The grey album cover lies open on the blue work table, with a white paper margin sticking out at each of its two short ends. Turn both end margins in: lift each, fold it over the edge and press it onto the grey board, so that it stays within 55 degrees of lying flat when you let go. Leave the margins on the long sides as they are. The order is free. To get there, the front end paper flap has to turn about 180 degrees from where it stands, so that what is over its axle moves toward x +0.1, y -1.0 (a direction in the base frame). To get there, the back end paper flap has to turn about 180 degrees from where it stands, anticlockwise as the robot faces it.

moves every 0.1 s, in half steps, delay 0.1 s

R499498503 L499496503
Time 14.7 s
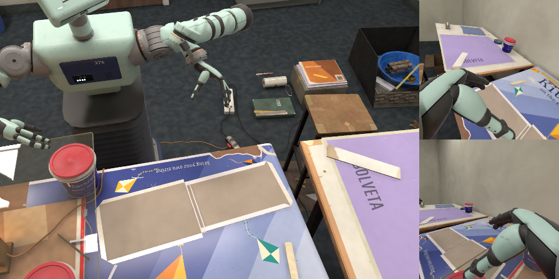C549 R391679409573564526557467424081t513490603i518589604m503590605e287694443 L502676442487559420402481501081t513510603i518411604m503411605e527664534

R500506500 L500506500e501510493
R499522498e498518495 L499524498e505536482
R500540496502500499500e494530492 L500538496502500499500e510562474
R501544497e494538487 L501544497e512576473
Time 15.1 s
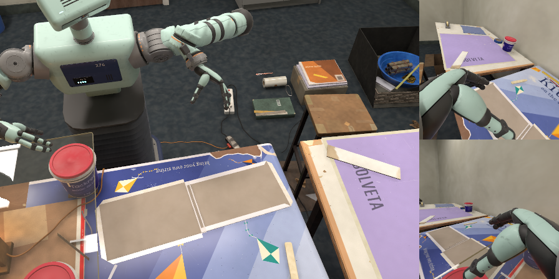C549 R391683409573563527556467424081t513490603i518589604m503590605e287696443 L502680441488560421402481501081t513510603i518411604m503411605e528668533

R499538503e495542485 L501540502e512580473
R497520508e497532488 L499522507498500501500e509566476
R498502510498500501500e499512492 L496500511e504534485
R498492510
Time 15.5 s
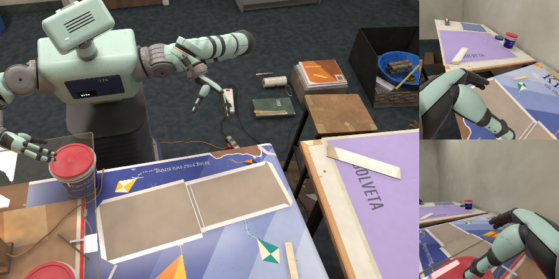C549 R391691408573563527556468424081t513490603i518589604m503590605e285704440 L502688441487560421402480501081t513510603i518411604m503411605e530684527

hold
R499498503
hold
hold
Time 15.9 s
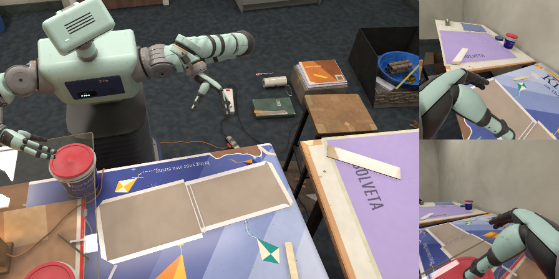C549 R391690409572564526556467424081t513490603i518589604m503590605e285703440 L502687442487560421402481501081t513510603i518411604m503411605e530685527

Lt509494502i500496498m500498500
Lt536473499i501487494m500491498
Lt550447486i503476485m500478494
Lt538428469i504474481m500471487
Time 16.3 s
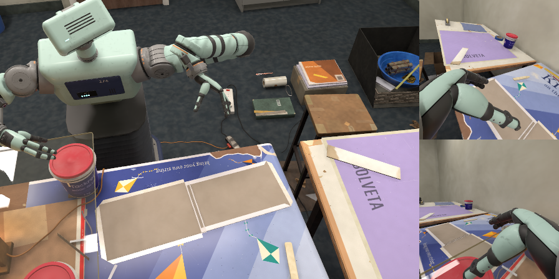C549 R391690409572564527556467424081t513490603i518589604m503590605e285703440 L502687442487560421402481501080t535497605i518404601m503405604e530685527

Lt502426460i504480483m500476487
Li502489489m500486490
Lt487479487i501496495m500491492
Lt492494498i500501501m500496497
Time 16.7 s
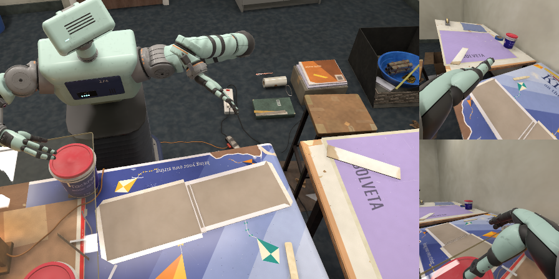C549 R391690409572564527556467424081t513490603i518589604m503590605e285703440 L502687442487560421402481501026t555418565i522382585m503377591e530685527

Lt498499500i499520510m501510506
Lt500501501i498538508m501534513
Lt501502502i498542501m501545508
Lt502503502i499529493m500541497
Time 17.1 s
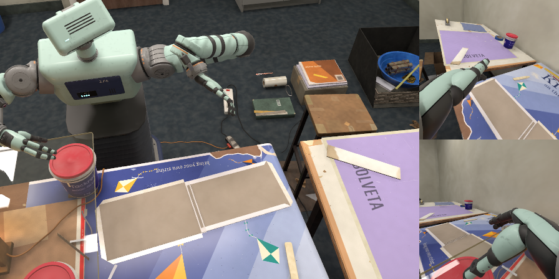C549 R391690409572564527556467424081t513490603i518589604m503590605e285703440 L502687442487560421402481501000t552417565i520412596m504396600e530685527

Lt502503502
Lt502502501i500505496
Lm500503498
hold
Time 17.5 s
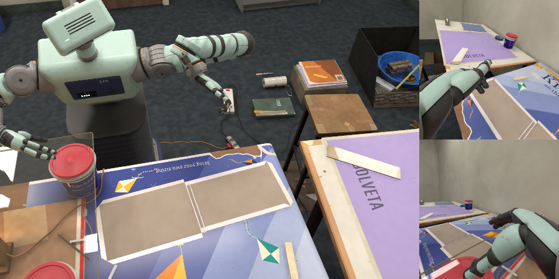C549 R391690409572564527556467424081t513490603i518589604m503590605e285703440 L502687442487560421402481501000t554420567i520432588m504428594e530685527

L501496502497498503500
L510496498494492511500
L522496495488484523500
L535496491480476538500e505532498
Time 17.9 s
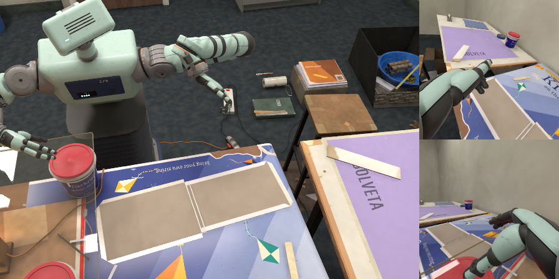C549 R391690409572564527556467424081t513490603i518589604m503590605e285703440 L504687441487556418403474498000t554420567i520432588m504429593e530686527

L547500483474466553500e507544492
L557508476471458568500e507550486
L564518471470450579500e505564478
L562530463470444590500e504568470
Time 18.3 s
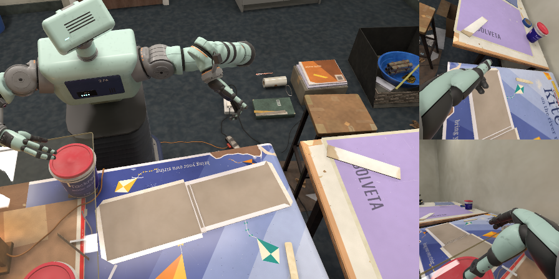C549 R391690409572564527556467424081t513490603i518589604m503590605e285703440 L515688436491534406428433482000t554420567i520432588m504429593e532695526

L558546452472440598500
L545564440476436607500
L522576427485436612500e486574425
L493586411493438613500e478568411
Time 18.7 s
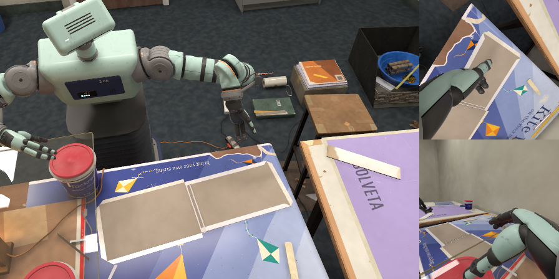C549 R391690409572564526556467424081t513490603i518589604m503590605e285703440 L527700423518519403506402482000t554420567i520432588m504429593e532712516

L459588400504440612500e468562398
R496498502499500498500 L425584391513444608500e457552390
L391574389523450601500e448538383
L365560394532456591500e439522383
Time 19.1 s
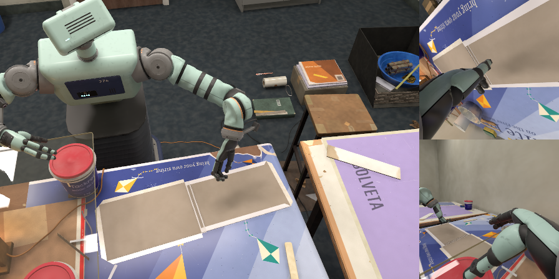C549 R391690409573563526556467424081t513490603i518589604m503590605e285703440 L517720400532548419581442498000t554420567i520432588m504429593e525725495

L348544406538460579500e434508387
L339530419541464567500e429496396
L341518433542470556500e429488405
L350506449539474544500e430480417
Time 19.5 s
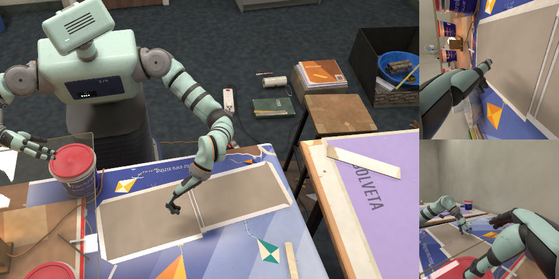C549 R391690409573563526556467424081t513490603i518589604m503590605e285703441 L483731381515584447598492517000t554420567i520432588m504429593e511727471

L365500464534476533500e435478433
L384494475529480524500e441476447
L408492484523484518500e451480459
L435494492516488512500e465486470
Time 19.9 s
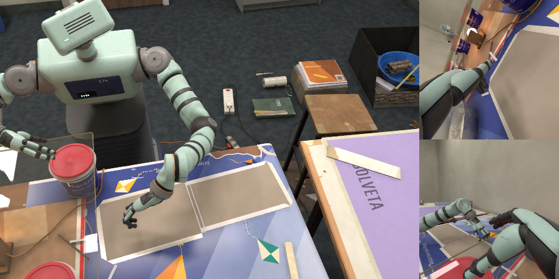C549 R391690409573563526556467424081t513490603i518589604m503590605e285703441 L454732374502596473594508534000t554420567i520432588m504429593e497721456

L462496497510492507500e477492484
L485496500503496503500
hold
hold
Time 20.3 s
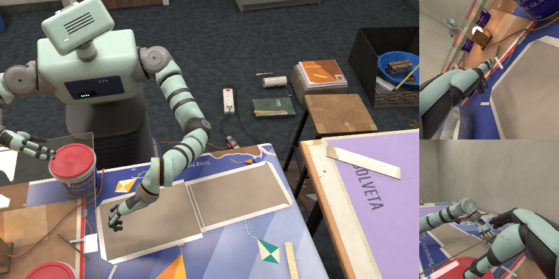C549 R391690409573563526556467424081t513490603i518589604m503590605e285703441 L447732373499598480592509539000t554420567i520432588m504429593e492719452

L501496502
hold
hold
L502496504
L502494505
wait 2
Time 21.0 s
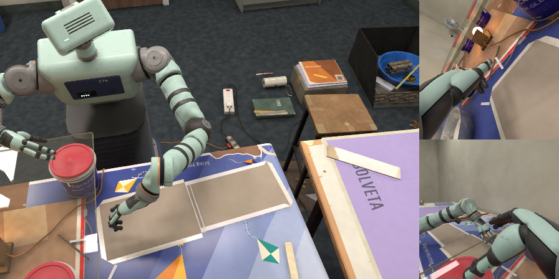C549 R391690409573563526556467424081t513490603i518589604m503590605e285703441 L447732373499598479592509539000t554420567i520432588m504429593e492719452

hold
L488506499506500499500i500505497m500506496
L473518493513500501500t499500500
L461536487520500500500t500500499i500502500m500502500
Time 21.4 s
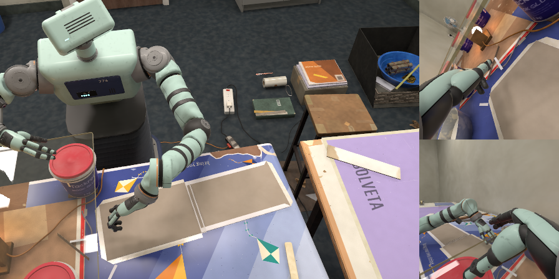C549 R391690409573563526556467424081t513490603i518589604m503590605e285703441 L445733373499598483592508539000t554420567i520435586m504432591e491718451

L457550487522500499500
L462544489519500498500t501500500
L472528491514500498500
L484512498
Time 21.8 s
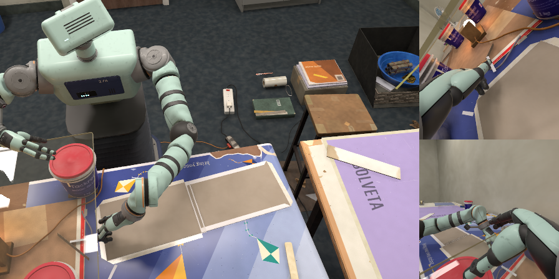C549 R391690409573563526556467424081t513490603i518589604m503590605e285703441 L437743370500600498592501540000t554420567i520436587m504432592e481716446

L495502502
hold
hold
L500502509
L498510514
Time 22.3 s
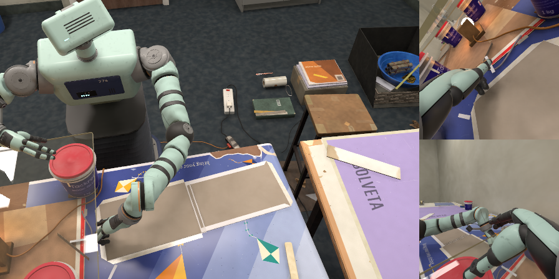C549 R391690409573563526556467424081t513490603i518589604m503590605e285703441 L435744369500600500592500540000t555420567i520436587m504432592e478716445

L498528510
L500540504501500502500
L499528503
L502516504
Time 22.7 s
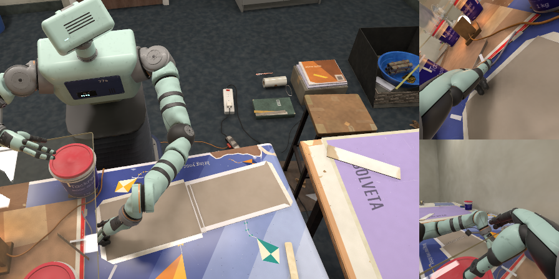C549 R391690409573563526556467424081t513490603i518589604m503590605e285703441 L434749371499600499592501540000t555420567i520436587m504433590e478719446

L501498502
L496482500m501499505
L483478497m501498505
L469484494m500499502
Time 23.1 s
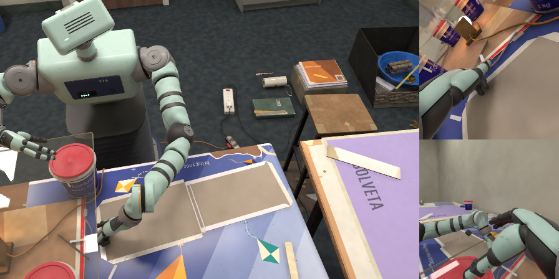C549 R391690409573563526556467424081t513490603i518589604m503590605e285704441 L434748370499600500592501540000t555420567i520436587m504433592e478719445

L467494495m500500499
L474502496
L486508498
L496508500
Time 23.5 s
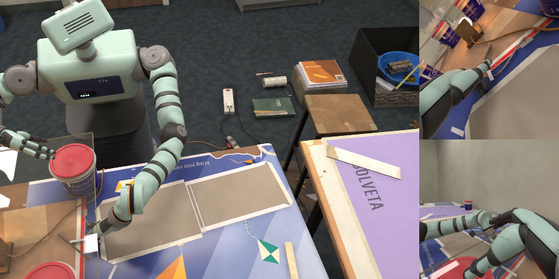C549 R391690409573563526556467424081t513490603i518589604m503590605e285703441 L427748368500600500592500540000t555420567i520436587m504432593e472716443

L502504504
hold
hold
hold
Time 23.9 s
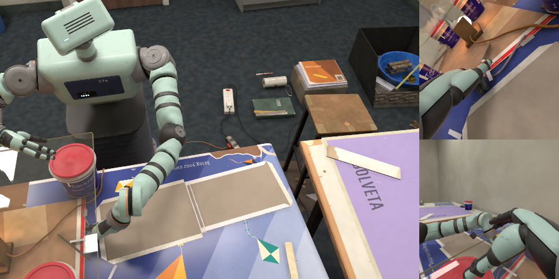C549 R391690409573563526556467424081t513490603i518589604m503590605e285703441 L427749368499600500592501540000t555420567i520436587m504432592e472717443

L506498504
L509498505m499500500
L510496507
hold
L506494504m500501500
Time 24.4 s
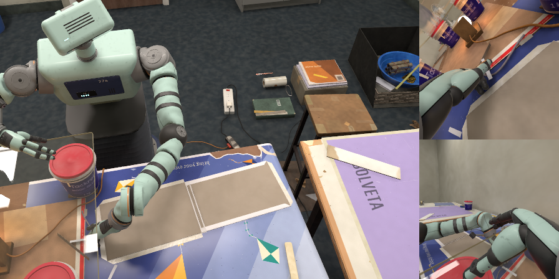C549 R391690409573563526556467424081t513490603i518589604m503590605e285703441 L428749368499600500592501540000t555420567i520436587m504432592e473717444

L504492505
L505492506
L505492506m500501500
hold
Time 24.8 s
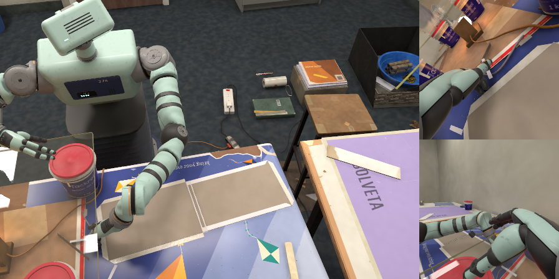C549 R391690409573563526556467424081t513490603i518589604m503590605e285703441 L429748369500600500592500540000t555420567i520436587m504432592e474717444

Lm501502500
hold
hold
hold
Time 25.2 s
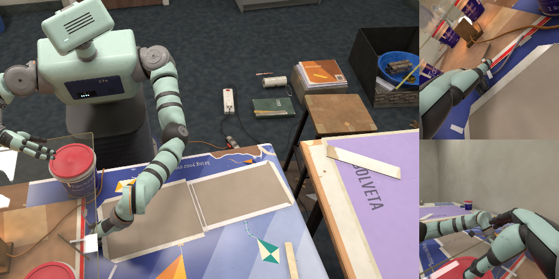C549 R391690409573563526556467424081t513490603i518589604m503590605e285703441 L429748369500600500592500540000t555420567i520436587m504433592e474717444

Li499502499
Li499510493m499500500
hold
Li500509493
Lt499500500i500502498m500505497
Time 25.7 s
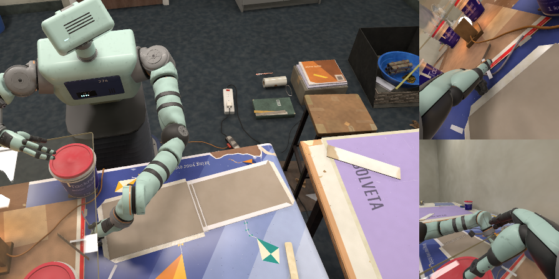C549 R391690409573563526556467424081t513490603i518589604m503590605e285703441 L429748369500600500592500540000t555420567i519445581m504433592e474717444

L503496503i500503498m500506496
Lt498499500i500503497m500507496
L507496506t496498499i500504496m500507496
L512496508i500504496m500507496
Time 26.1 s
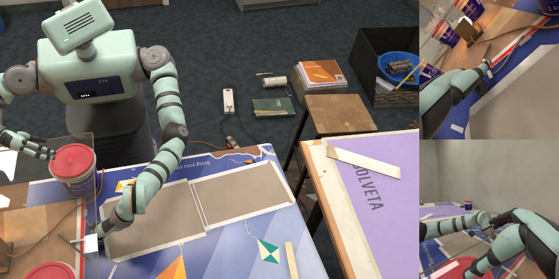C549 R391690409573563526556467424081t513490603i518589604m503590605e285703441 L429748369500600500592500540000t553419567i519449577m504439588e474717444

L519496509i500503496m500506496
L525498511t496499499i500502498
L523500512t496499499i500501498
L520500511m500502499
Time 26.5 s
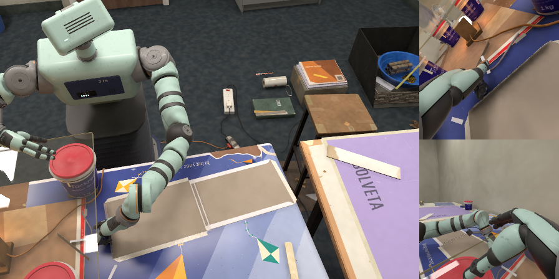C549 R391690409573563526556467424081t513490603i518589604m503590605e285703441 L433748370500600500592500540000t548417566i519452573m504446584e477718445

L517502510t498499500
L514504507t500500501
L509506505t502500501
L503506503t503501501
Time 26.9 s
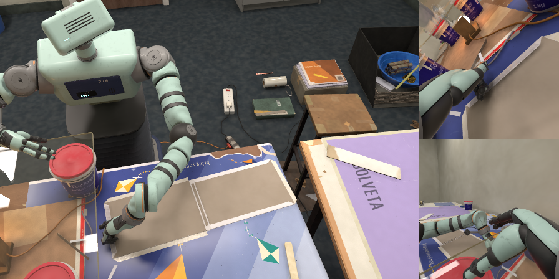C549 R391690409573563526556467424081t513490603i518589604m503590605e285703441 L437749371499600500592501540000t546416566i519452572m504447583e480719446

L502506504t503501500
Lt503501500
L503496503t503501500
L504486505m501500500
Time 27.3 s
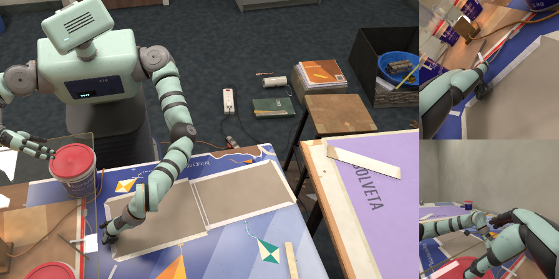C549 R391690409573563526556467424081t513490603i518589604m503590605e285703441 L437749371499600500592501540000t550417566i519452572m504447582e481720447

L507476506t502501500
L509468505t503502501i500496506m500500499
L507474506
hold
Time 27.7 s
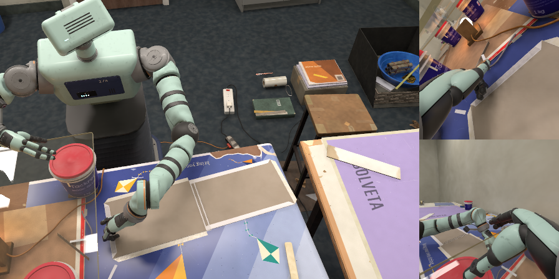C549 R391690409573563526556467424081t513490603i518589604m503590605e285703441 L438745372499600500592501540000t553419567i519451575m504447582e482718446

hold
hold
hold
R502496504 L508492507493510499500i500493506m500492506
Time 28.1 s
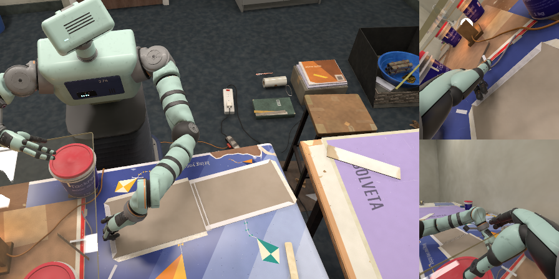C549 R391690409573563526556467424081t513490603i518589604m503590605e285703441 L438745372499600500592500540000t554420567i519449578m504447582e482717446

L518488512488522499500i500488509m500487508
L530484517486534498500i500489507
L540482521483542497500i500493503m500492505e520492504
L547482523483548497500
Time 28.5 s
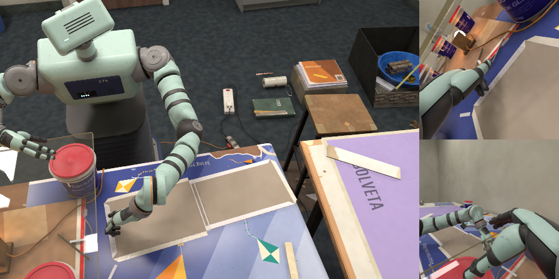C549 R391690409573563526556467424081t513490603i518589604m503590605e285703441 L443742374500600491598502521000t554420567i519438586m504435590e486716448

L553482525484548494500
L556482527487548490500
L559484528488550488500
L561484529489548485500
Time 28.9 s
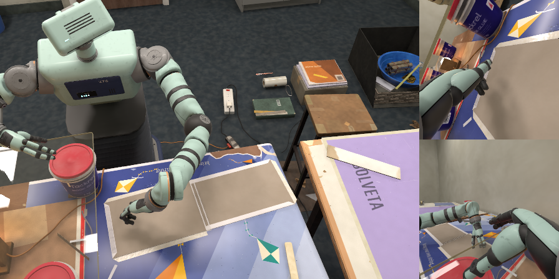C549 R391690409573563526556467424081t513490603i518589604m503590605e285703441 L455739379500598479599497484000t554420567i519436586m504433592e492712450

L565486532490548483500
L569486532492548482500
L569488532494548481500
L571488532497548479500
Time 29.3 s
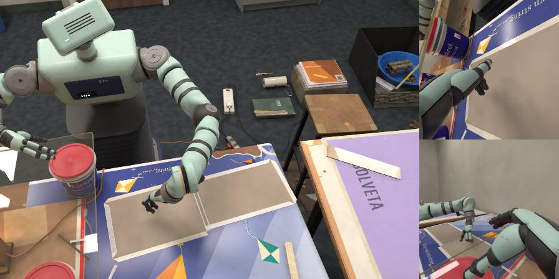C549 R391690409573563526556467424081t513490603i518589604m503590605e285703441 L469737384503596471585483451000t554420567i519436586m504433592e499704453

L574490533498548477500
L575492534498546477500
L575492534501546478500
L576494534505546476500
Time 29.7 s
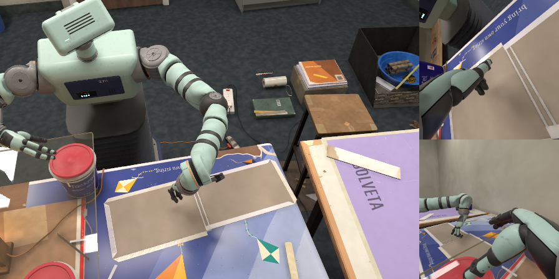C549 R391690409573563526556467424081t513490603i518589604m503590605e285704441 L485735391507594467559469425000t554420567i519436586m504433592e505695457

L575494534506546475500
L575496534507546477500
L576498534509546476500
L574498533512546477500
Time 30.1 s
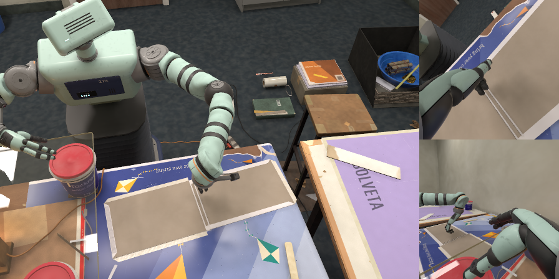C549 R391690409573563526556467424081t513490603i518589604m503590605e285704441 L502735398510594467524466409000t554420567i519436586m504433592e509687461

L573498531513546479500
L571500532513548481500
L570502530514548483500
L568504529515546485500
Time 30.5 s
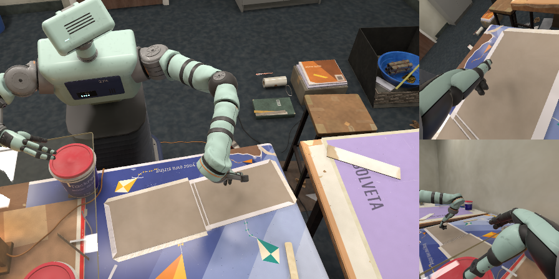C549 R391690409573563526556467424081t513490603i518589604m503590605e285704440 L518736404513595472485474405000t554420567i519436586m504433592e512681466

L567504527518548486500
L562506525517548488500
L559506524517548490500
L556508523516548493500e516506521
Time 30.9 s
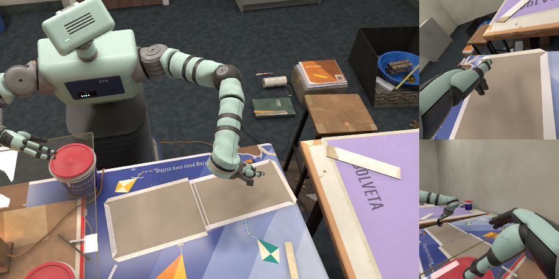C549 R391690409573563526556467424081t513490603i518589604m503590605e285704440 L532738410512597479450488414000t554420567i519436586m504433592e515679470

L551508521517548494500e517510523
L547510521517548499500e516508521
L543510518516548502500
L538512516517548503500
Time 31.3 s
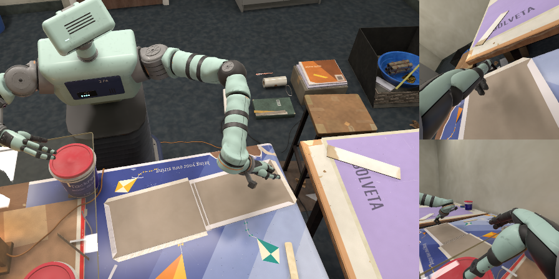C549 R391690409573563526556467424081t513490603i518589604m503590605e285704440 L543741414508599489422499438000t554420567i519436586m504433592e519679476

L532512512516546506500
L522510510512536508500
L514506507510526507500
hold
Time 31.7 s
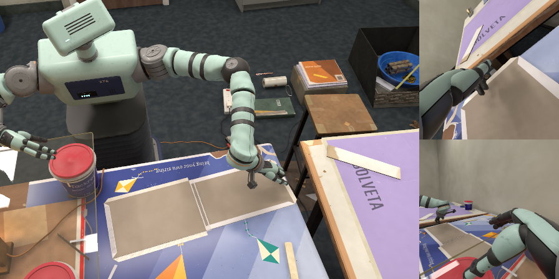C549 R391690409573563526556467424081t513490603i518589604m503590605e285704440 L549744416501600498406500465000t554420567i519436586m504433592e522680482

L501498502501504502500
L499496503
hold
hold
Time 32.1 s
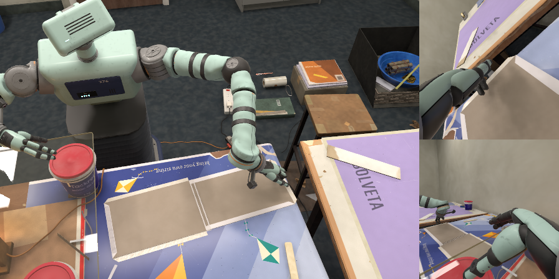C549 R391690409573563526556467424081t513490603i518589604m503590605e285704440 L550744417500600500405500469000t554420567i519436586m504433592e523680482

hold
hold
L496496502
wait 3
L517500503
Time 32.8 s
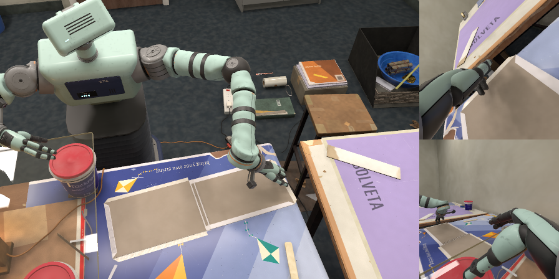C549 R391690409573563526556467424081t513490603i518589604m503590605e285704440 L550744417500600500405500468000t554420567i519436586m504433592e523680482

L534504507501498497500
L541506512
L539506513500500500500
L533508514
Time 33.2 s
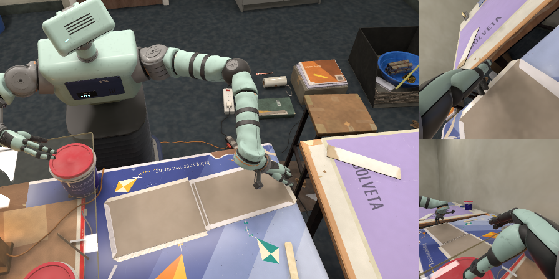C549 R391690409573563526556467424081t513490603i518589604m503590605e285704440 L556745418501600500405501468000t554420567i519436586m504433592e523681482

L527510512
L515512509
L503510503
L498504501
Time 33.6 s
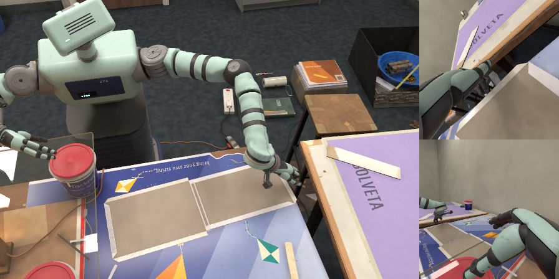C549 R391690409573563526556467424081t513490603i518589604m503590605e285704440 L562749420500600501405500468000t554420567i519436586m504433592e524683483

hold
hold
L494496501
L488496499
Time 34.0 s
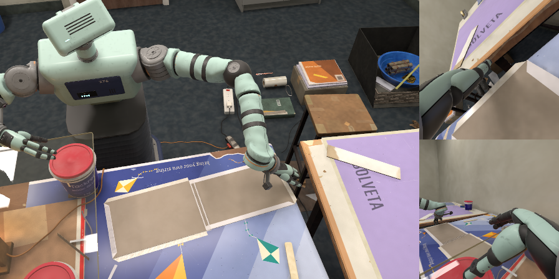C549 R391690409573563526556467424081t513490603i518589604m503590605e285704440 L562750420500600500405500468000t554420567i519436586m504433592e524684483

L488494499
L491492500
L494492501
L496492500
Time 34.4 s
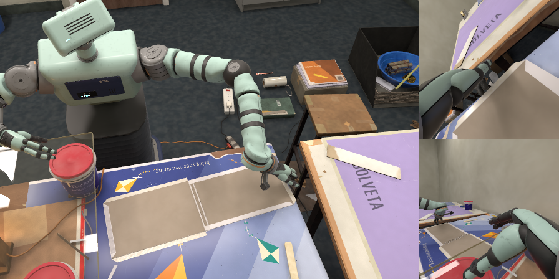C549 R391690409573563526556467424081t513490603i518589604m503590605e285704440 L560749419500600500405500468000t554420567i519436586m504432592e524683483

L496492500
L494492501
Lm500501499
hold
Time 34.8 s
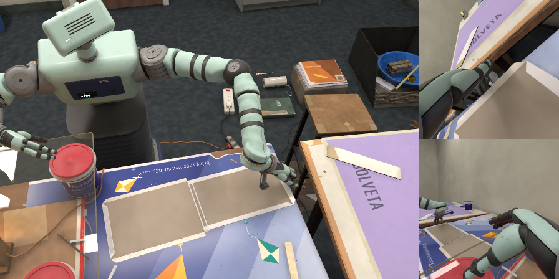C549 R391690409573563526556467424081t513490603i518589604m503590605e285704440 L559748419500600500405500468000t554420567i519436586m504432592e523683483

hold
hold
Li500507496
Li500510493
Li500510493
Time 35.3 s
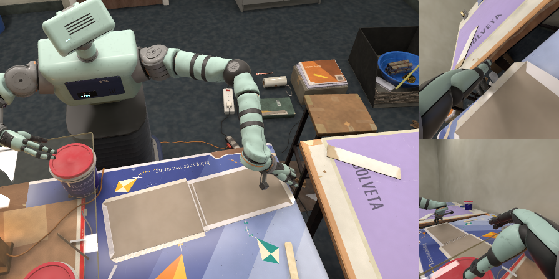C549 R391690409573563526556467424081t513490603i518589604m503590605e285704440 L559748419500600500405500468000t554420567i519437586m504432592e523683483

Li500502498m500504497
Lt499499500i500503498m500506497
L496494502t497499499i500503497m500506497
L494494501t497498499i500504496m500507496
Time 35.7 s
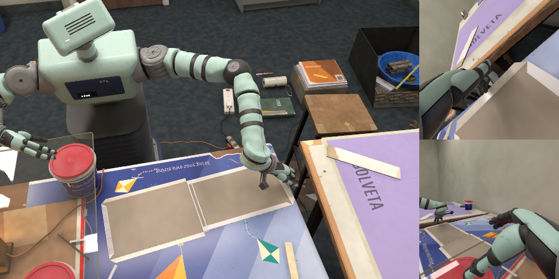C549 R391690409573563526556467424081t513490603i518589604m503590605e285704440 L559748419500600500405500468000t554420567i519445580m504435589e523683483

L491496500t497499499i500504496m500507496
L486496498t496498499i500503496m500506496
L480496496t496498499
L478498495t496498499i500502498m500503498
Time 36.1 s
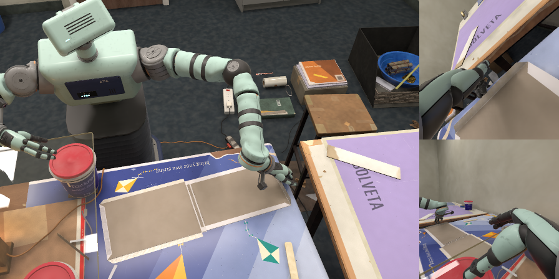C549 R391690409573563526556467424081t513490603i518589604m503590605e285704440 L557748418500600500405500468000t550418566i519451575m504443585e523683482

L478500495
L479502496i500501499
L483502497m500501499
L488504499t501501500
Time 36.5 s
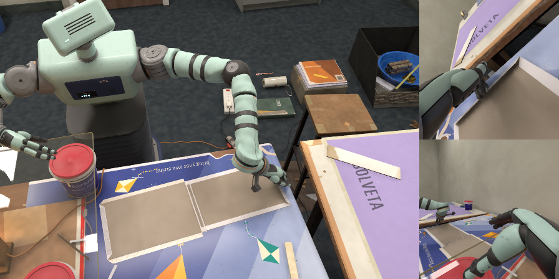C549 R391690409573563526556467424081t513490603i518589604m503590605e285704440 L553749417500600500405500468000t546416565i519452573m504446583e523682481

L494506501t502501501
L498506501t503501501
Lt503501501
Lt503501501
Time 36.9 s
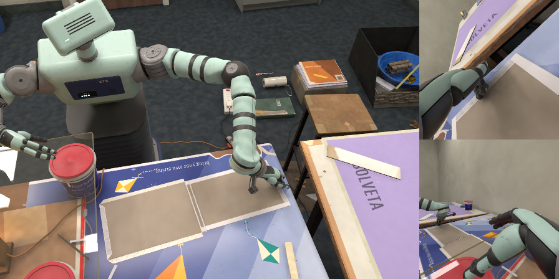C549 R391690409573563526556467424081t513490603i518589604m503590605e285704440 L551750416501600500405501468000t548417566i519452572m504446582e522683480

L498494501t503501500m500501500
L496482500t502501500
L492472501
L489468500t503502501i500496505
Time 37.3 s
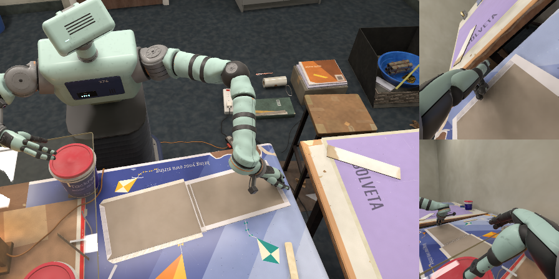C549 R391690409573563526556467424081t513490603i518589604m503590605e285704440 L551749416500600501405501468000t551418566i519452572m504447582e522682480

hold
L498492501
hold
L499496503
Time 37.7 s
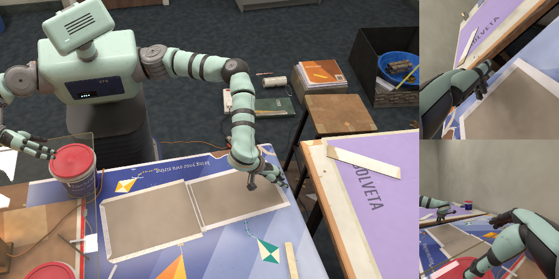C549 R391690409573563526556467424081t513490603i518589604m503590605e285704440 L550745416500600500405500468000t554420567i519449577m504447582e522681481

hold
L499490503497500499500i500494505m500494505
L497466503490500492500i500487510m500486512
L497440503483500486500i500487508m500486510
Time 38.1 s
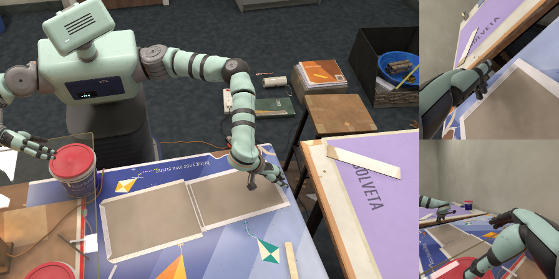C549 R391690409573563526556467424081t513490603i518589604m503590605e285704440 L550744416500600500405500468000t554420567i519447578m504446583e522680481

L496422506479500483500i500490505m500488505
L496420506478500481500i500495502m500494501
L496428506481500482500
L497444503485500487500
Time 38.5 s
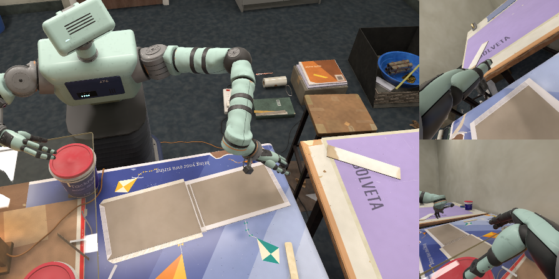C549 R391690409573563526556467424081t513490603i518589604m503590605e285704440 L550729416513598485406507467000t554420567i519434587m504430593e524675489

L498470501490500493500
hold
hold
L499496503
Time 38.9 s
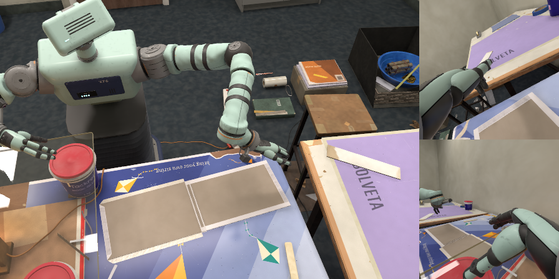C549 R391690409573563526556467424081t513490603i518589604m503590605e285704440 L550722416519595477406511467000t554420567i519433588m504430593e524673492

hold
hold
hold
hold
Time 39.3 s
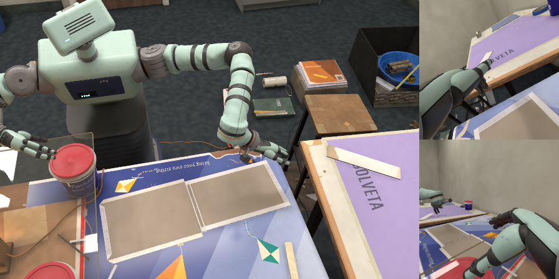C549 R391690409573563526556467424081t513490603i518589604m503590605e285704440 L550722416519596477406511467000t554420567i519433588m504430593e524673493

hold
hold
hold
hold
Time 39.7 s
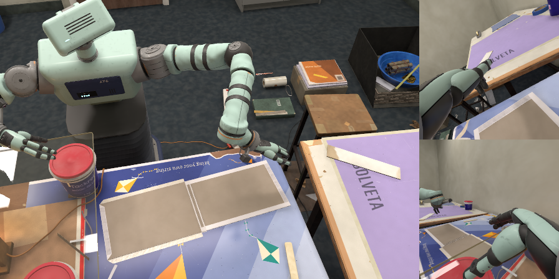C549 R391690409573563526556467424081t513490603i518589604m503590605e285704440 L550722416519596477406511467000t554420567i519433588m504430593e524673493

hold
hold
hold
hold
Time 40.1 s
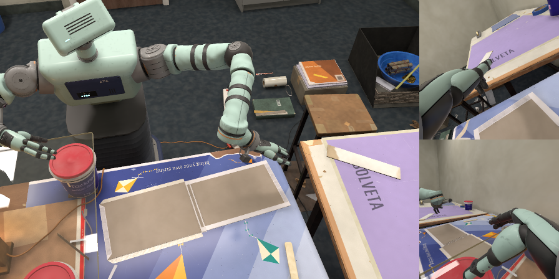C549 R391690409573563526556467424081t513490603i518589604m503590605e285704440 L550722416519596477406511467000t554420567i519433588m504430593e524673493

done
